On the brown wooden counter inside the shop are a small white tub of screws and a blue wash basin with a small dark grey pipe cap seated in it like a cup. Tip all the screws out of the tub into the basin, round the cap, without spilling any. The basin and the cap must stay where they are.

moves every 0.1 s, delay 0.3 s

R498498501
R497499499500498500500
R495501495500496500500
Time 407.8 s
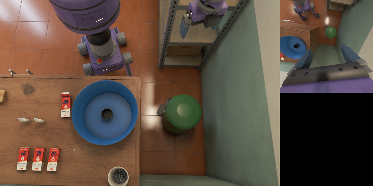C574 R547665349500600501596500528094e502583384

R491505489499491500500
R486510482499485501500
R480515475499478502500
R474519467499472502500
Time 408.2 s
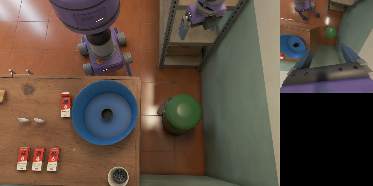C574 R546666347500600501594500533094e502583383

R470522460498468503500
R468524454497464503500
R466525451497462504500
R465523452497463505500
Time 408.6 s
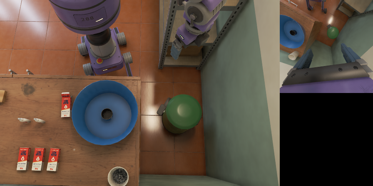C574 R536674335497600499577503564094e499587376

R466521450496463505500
R467521447496462505500
R467522447496462506500
R467523449495463506500
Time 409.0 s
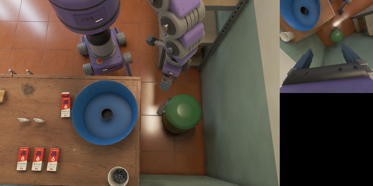C574 R522685314493599493530509595094e494595363

R466525451495464507500
R465525450494464507500
R466525450494465507500
R466526449493466507500
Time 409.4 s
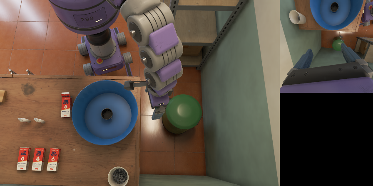C574 R508696292491598483474514595094e488605350

R468528449493467508500
R471529450492468508500
R472533452491469509500
R474533452490470508500
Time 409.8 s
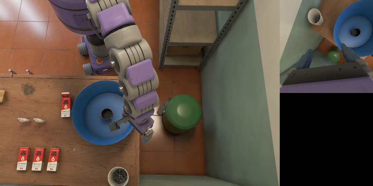C574 R493708270491595472428514568094e480617338

R477534456491474507500
R481533461491478506500
R487528470491483505500
R491523478492487504500
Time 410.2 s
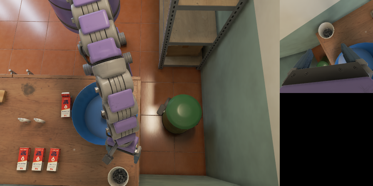C574 R481723248495591459404507528094e472634327

R496516485494491502500
R499512491496494501500
R499506495497497500500
hold
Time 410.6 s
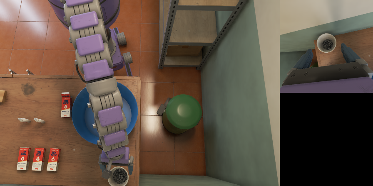C574 R475735236498586449400500504094e466651320

R500498500
hold
hold
hold
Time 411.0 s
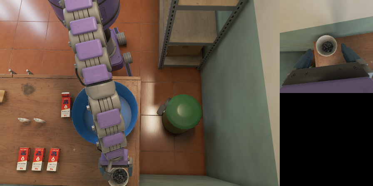C574 R475738234499585447400500500094e464655319

hold
R499496502
hold
hold
hold
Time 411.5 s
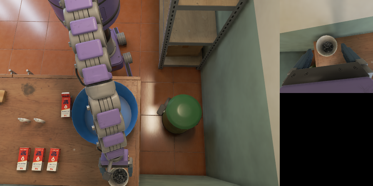C574 R475738234500585447400500501094e464656319

hold
R499502499499500500500
R499507497497500500500
R500516495495500500500
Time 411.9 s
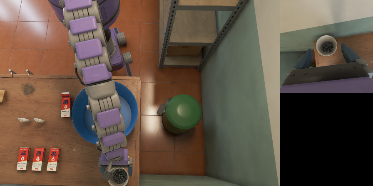C574 R475738234500585447400500501094e464655319

R500522492493500500500
R499528490492500500500
R498531490492500500500
R499526493492500500500
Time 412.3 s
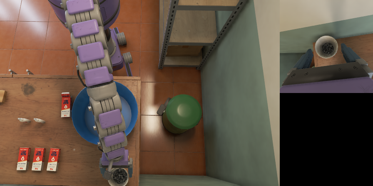C574 R475743232499582443400500501094e464659319

R500521497493500500500
R500514498495500500500e499522502
R500508498496500500478
R499504499
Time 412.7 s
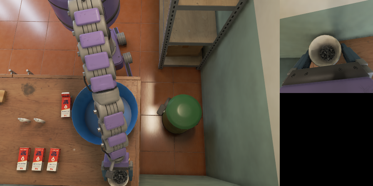C574 R474755228499576435400499501094e466674319

R500502501
hold
hold
hold
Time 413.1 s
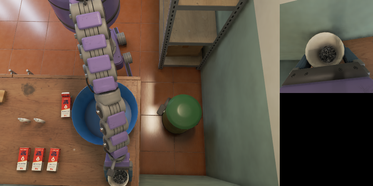C574 R475759227499573431400499501086e466680320

hold
R498496502
R498490503
R498479503
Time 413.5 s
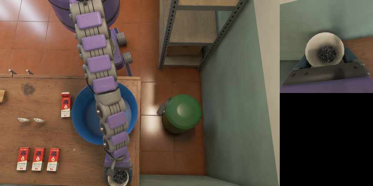C574 R475759227499572431400499501085e466680320

R498471504
R500466505
R500467505
R500474504
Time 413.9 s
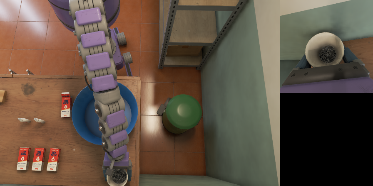C574 R474754228499573431400499501085e466675320

R500484503
R500491501
hold
hold
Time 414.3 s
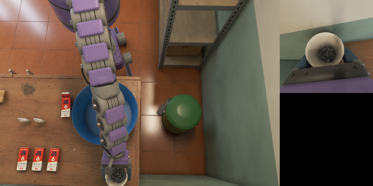C574 R474742229499573431400499501085e467662321

hold
R499492502
R498487504500498499500
R496479512500494499500
R493476521500492500500
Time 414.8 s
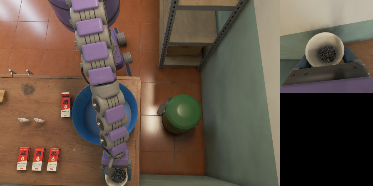C574 R474741229499573431400499501085e467661321

R494481518500494500500
R497491510501497500500
R496499504
R498497504500499500500
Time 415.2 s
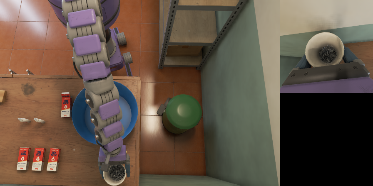C574 R474734234505572431400500493086e462650323

R498496506
R498496506500499499500
R499497505500498499500
R498498505
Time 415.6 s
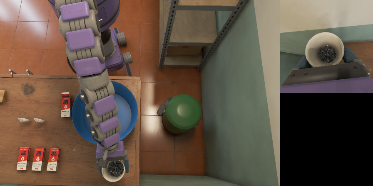C574 R473732236507573432400500490086e460646324

R498499507500499500500
R499498507500499500500
R498497506500498500500
R498497506
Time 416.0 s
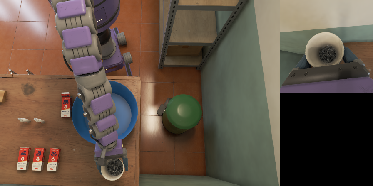C574 R472731237509572432401501488086e458644324

R499497506500499499500
R500496505500499499500
R499496505500498500500
R498496506
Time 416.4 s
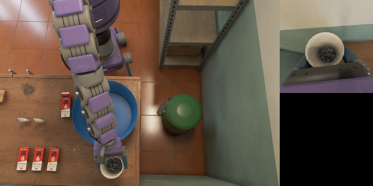C574 R472731240511572432401501486086e457643325

R496494503499499500500
R494488496498500500500
R494486494498500500500
R496490498499499500500e492503503
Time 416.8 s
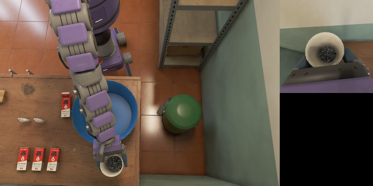C574 R472730241512572432401502484086e456641325

R499498506500498499500
R504509519502496498500
R507514525503496498500
R506512523503496498500
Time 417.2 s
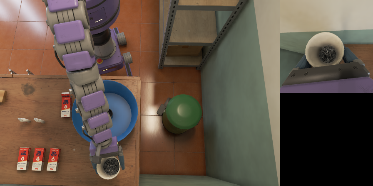C574 R469725238511571430401500484086e454639325

R502506516
R499499507500498499500
R500497504500498499500
R499498506500498499500
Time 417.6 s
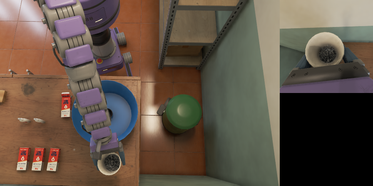C574 R470728243515572432402502481086e451642331

R497497511500497498500
R497498513500497498500
R498497510500497498500
R499499505
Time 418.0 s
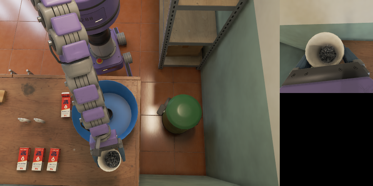C574 R470728246517572433402503478086e447644334

R500498502
hold
hold
hold
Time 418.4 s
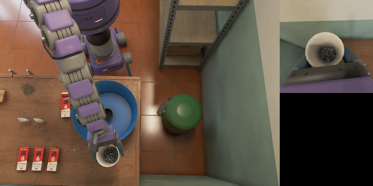C574 R469728249521572434403505475086e441647338

hold
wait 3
R501498502
hold
hold
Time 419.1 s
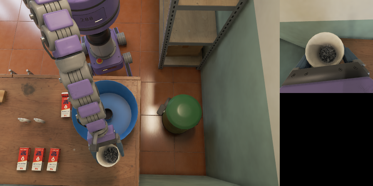C574 R469728249521572434403505475085e441647338

hold
R500497504503503501500
R500497508506507501500
R501497516510513501500e529480499
R500499523513520500500e536477501
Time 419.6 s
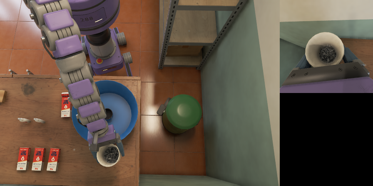C574 R469728249521572434403505475085e441647338

R501497527512525498500e540476502
R502497530510528496500e539479504
R502500532507529495500
R503500531503530494500
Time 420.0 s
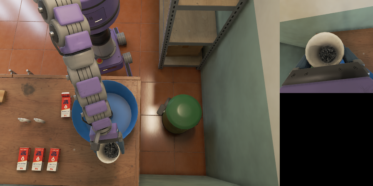C574 R469728254512579440401507489086e451640338

R502501530499530493500
R501502529497529493500e527501520
R500503528494529493500e528505521
R502503525491529492500e527509524
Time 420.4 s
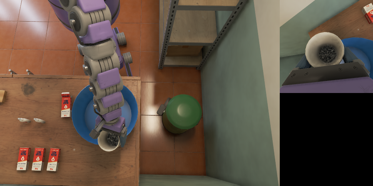C574 R471727267493586449408515537086e467632343

R500503523489528492500e524513526
R499504521488526492500e521515526
R499504519487523493500e521516522
R500503517486521493500e521515519
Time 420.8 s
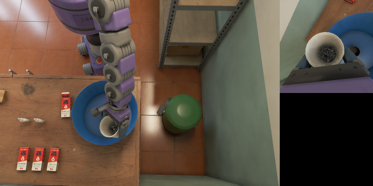C574 R472729278480582446434530569086e479634353

R499502516485521493500e520515516
R498502515484520493500e520515514
R499503515483519492500e519516513
R499502514481519491500e518518512
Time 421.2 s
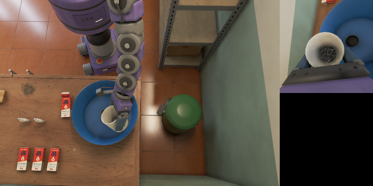C574 R472731286469573440466551579086e489640364

R499501512479518490500e516519511
R498501511477517489500e515521509
R498501510478516488500e511520507
R497499507479514488500e507518504
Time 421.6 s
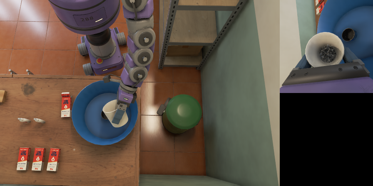C574 R472733291459563434492570571086e498647371

R497498505482511489500e505515501
R498499504486507491500e505511500
R498498502490505493500e503507498
R498498501
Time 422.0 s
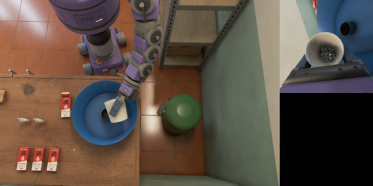C574 R473733295450546427519588543085e503655375

hold
hold
hold
hold
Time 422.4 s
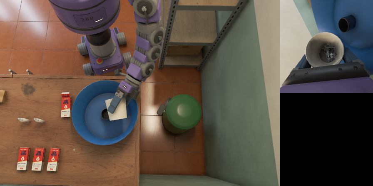C574 R472734296448538424534591523085e504658375

hold
R497498500
hold
hold
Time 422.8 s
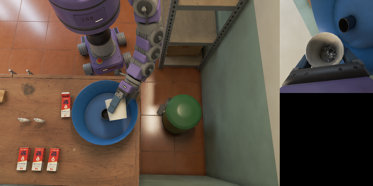C574 R472734296448538424533591523085e504658375

hold
R498499501
hold
hold
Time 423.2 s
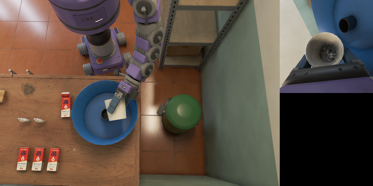C574 R472734295448538424533591523085e504658375

hold
R499497501499500499500
R498496501497501498500
R497495502494503496500e503501500
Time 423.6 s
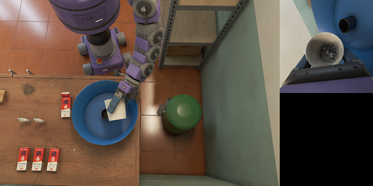C574 R472734295448538424533591523085e504658375

R496492504489505492500e506502502
R496490506486506489500e507503505
R497490507486506488500e507503505
R498491507487505489500e507503504
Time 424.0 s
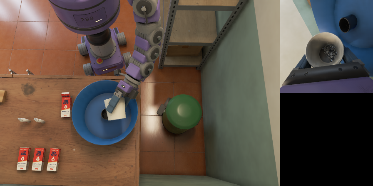C574 R471733296448537423536591520085e504658375

R497492505489504491500e505503502
R497493504491503493500e505503500
R497494504492503494500e506502498
R498494504492502494500e506502498
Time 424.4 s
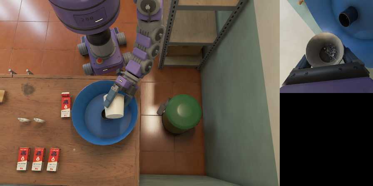C574 R470729298446529421552585496085e507659378

R497494504492502494500e505502498
R498495505492502494500e506502499
R498496505493502494500e504503500
R498495504493502494500e501504503
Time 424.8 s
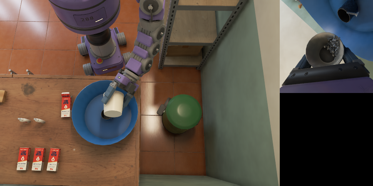C574 R469727299445524420559579484085e510660379

R497494503492502494500
R498494504492502494500
R499494504492502494500
R499494503493501494500e504502498
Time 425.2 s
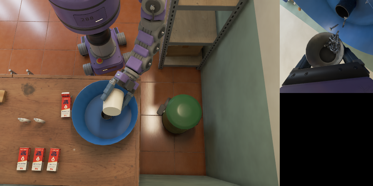C574 R469725301445519419566570472086e511661379

R498496504493501493500e504502498
R499496505493501494500
R498496504494501495500
R498496502495501496500
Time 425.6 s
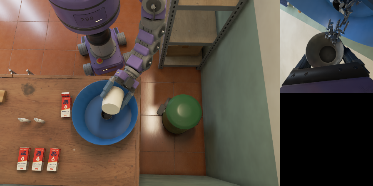C574 R469723302445514418571560463085e512662381

hold
hold
R498498501
hold
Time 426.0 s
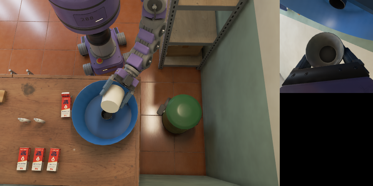C574 R469722304444511418574551457085e512664382

hold
hold
hold
R499498500504499502500
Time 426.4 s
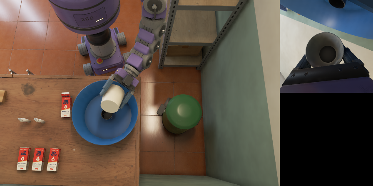C574 R469722304444511418574550456085e512664382

R499499498509498504500
R499499496516497507500
R500501493523495510500
R500501491527492513500
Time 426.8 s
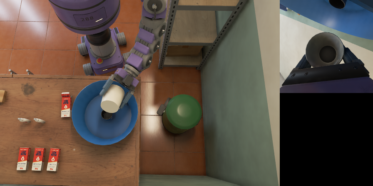C574 R469722303445512418574552458085e512663382

R501499488529490515500
R501499486529487516500
R501500484528485516500
R501499481527483516500
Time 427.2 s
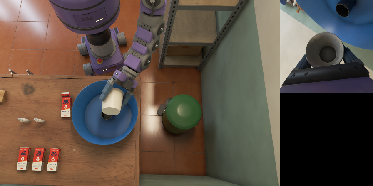C574 R469723300448530420567572483085e511653379

R502499480525481516500
R502499478523479517500
R501499475521477517500
R502499473520476517500
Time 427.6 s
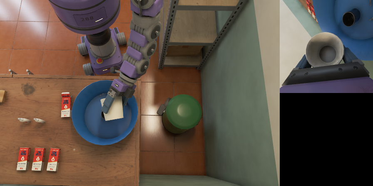C574 R470723293454551427546584530085e503639368

R503500473519475517500
R504500473516474516500
R503501472515473516500
R502502471513473515500
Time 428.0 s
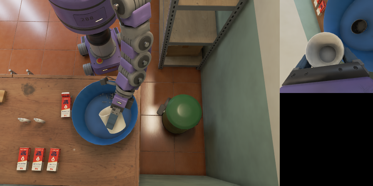C574 R471724282463565434509574567085e491630353

R502501469510473515500
R501503469508474515500
R501504468507474515500
R501507469506474514500
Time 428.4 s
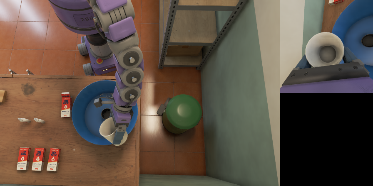C574 R472725269472573438465553577085e480629342

R502507468504474514500
R503508469503474514500
R504513469502474514500
R505517465500472513500
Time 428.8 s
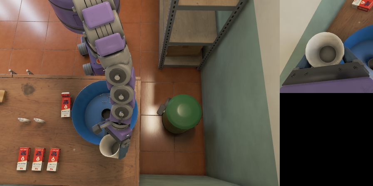C574 R472727255479576438428531562085e474635333

R505526467499473512500
R504536470498476510500
R504544477498482507500
R503543486498489503500
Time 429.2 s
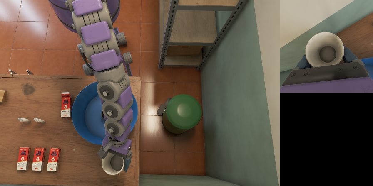C574 R473733241488575435405510529085e470646326

R502535494498495500500
R502525499
R501517501
R502509501
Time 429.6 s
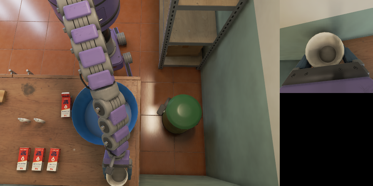C574 R474750229497574432400499503085e463668320

R501505502500499500514
hold
R499501502
hold
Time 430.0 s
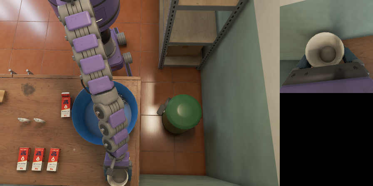C574 R474758228499573432400499502085e462678319

hold
hold
hold
hold
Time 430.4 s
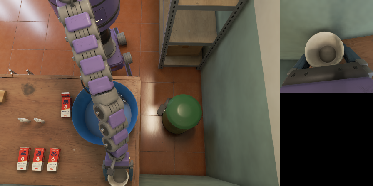C574 R474759228499573432400499501094e462679319

hold
hold
R500498503
R501498503
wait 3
R498493503501500500500
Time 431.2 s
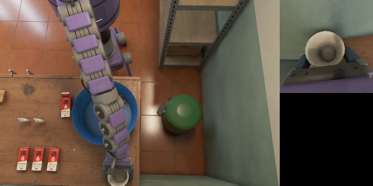C574 R475759228499573432400499501094e462679319

R498486506503500500500
R498474509505500500500
R500462512508500500500
R500453514509500500500
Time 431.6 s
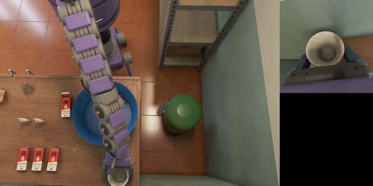C574 R475759229499573432400499501094e462678319

R500450515509500500500
R500450514508500500500
R500449512506500500500
R501452509
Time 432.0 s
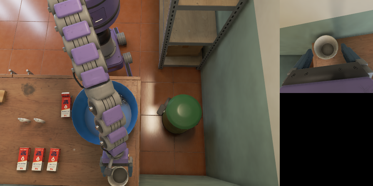C574 R474742234499580441400499501094e460661320

R500455507500500500500
R500469505
R500481504
R500492502500500500500
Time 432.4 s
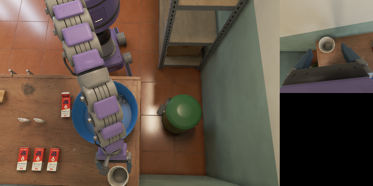C574 R474722239499584445400500501094e459642323

hold
hold
hold
hold
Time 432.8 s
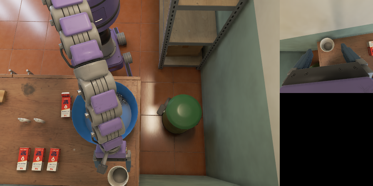C574 R474715239499583445400500501094e459634325

hold
R500497501
hold
R500498501
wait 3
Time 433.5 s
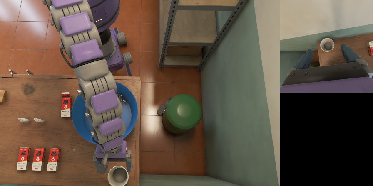C574 R474715239499583445400500501094e460634325

hold
hold
hold
hold
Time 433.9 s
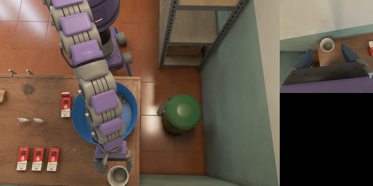C574 R474715239499583445400500501094e460634325

hold
hold
hold
hold
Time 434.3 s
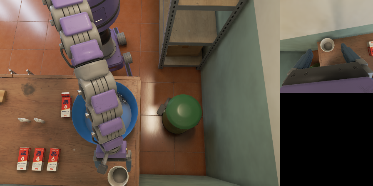C574 R474715239499583445400500501094e460634325

done
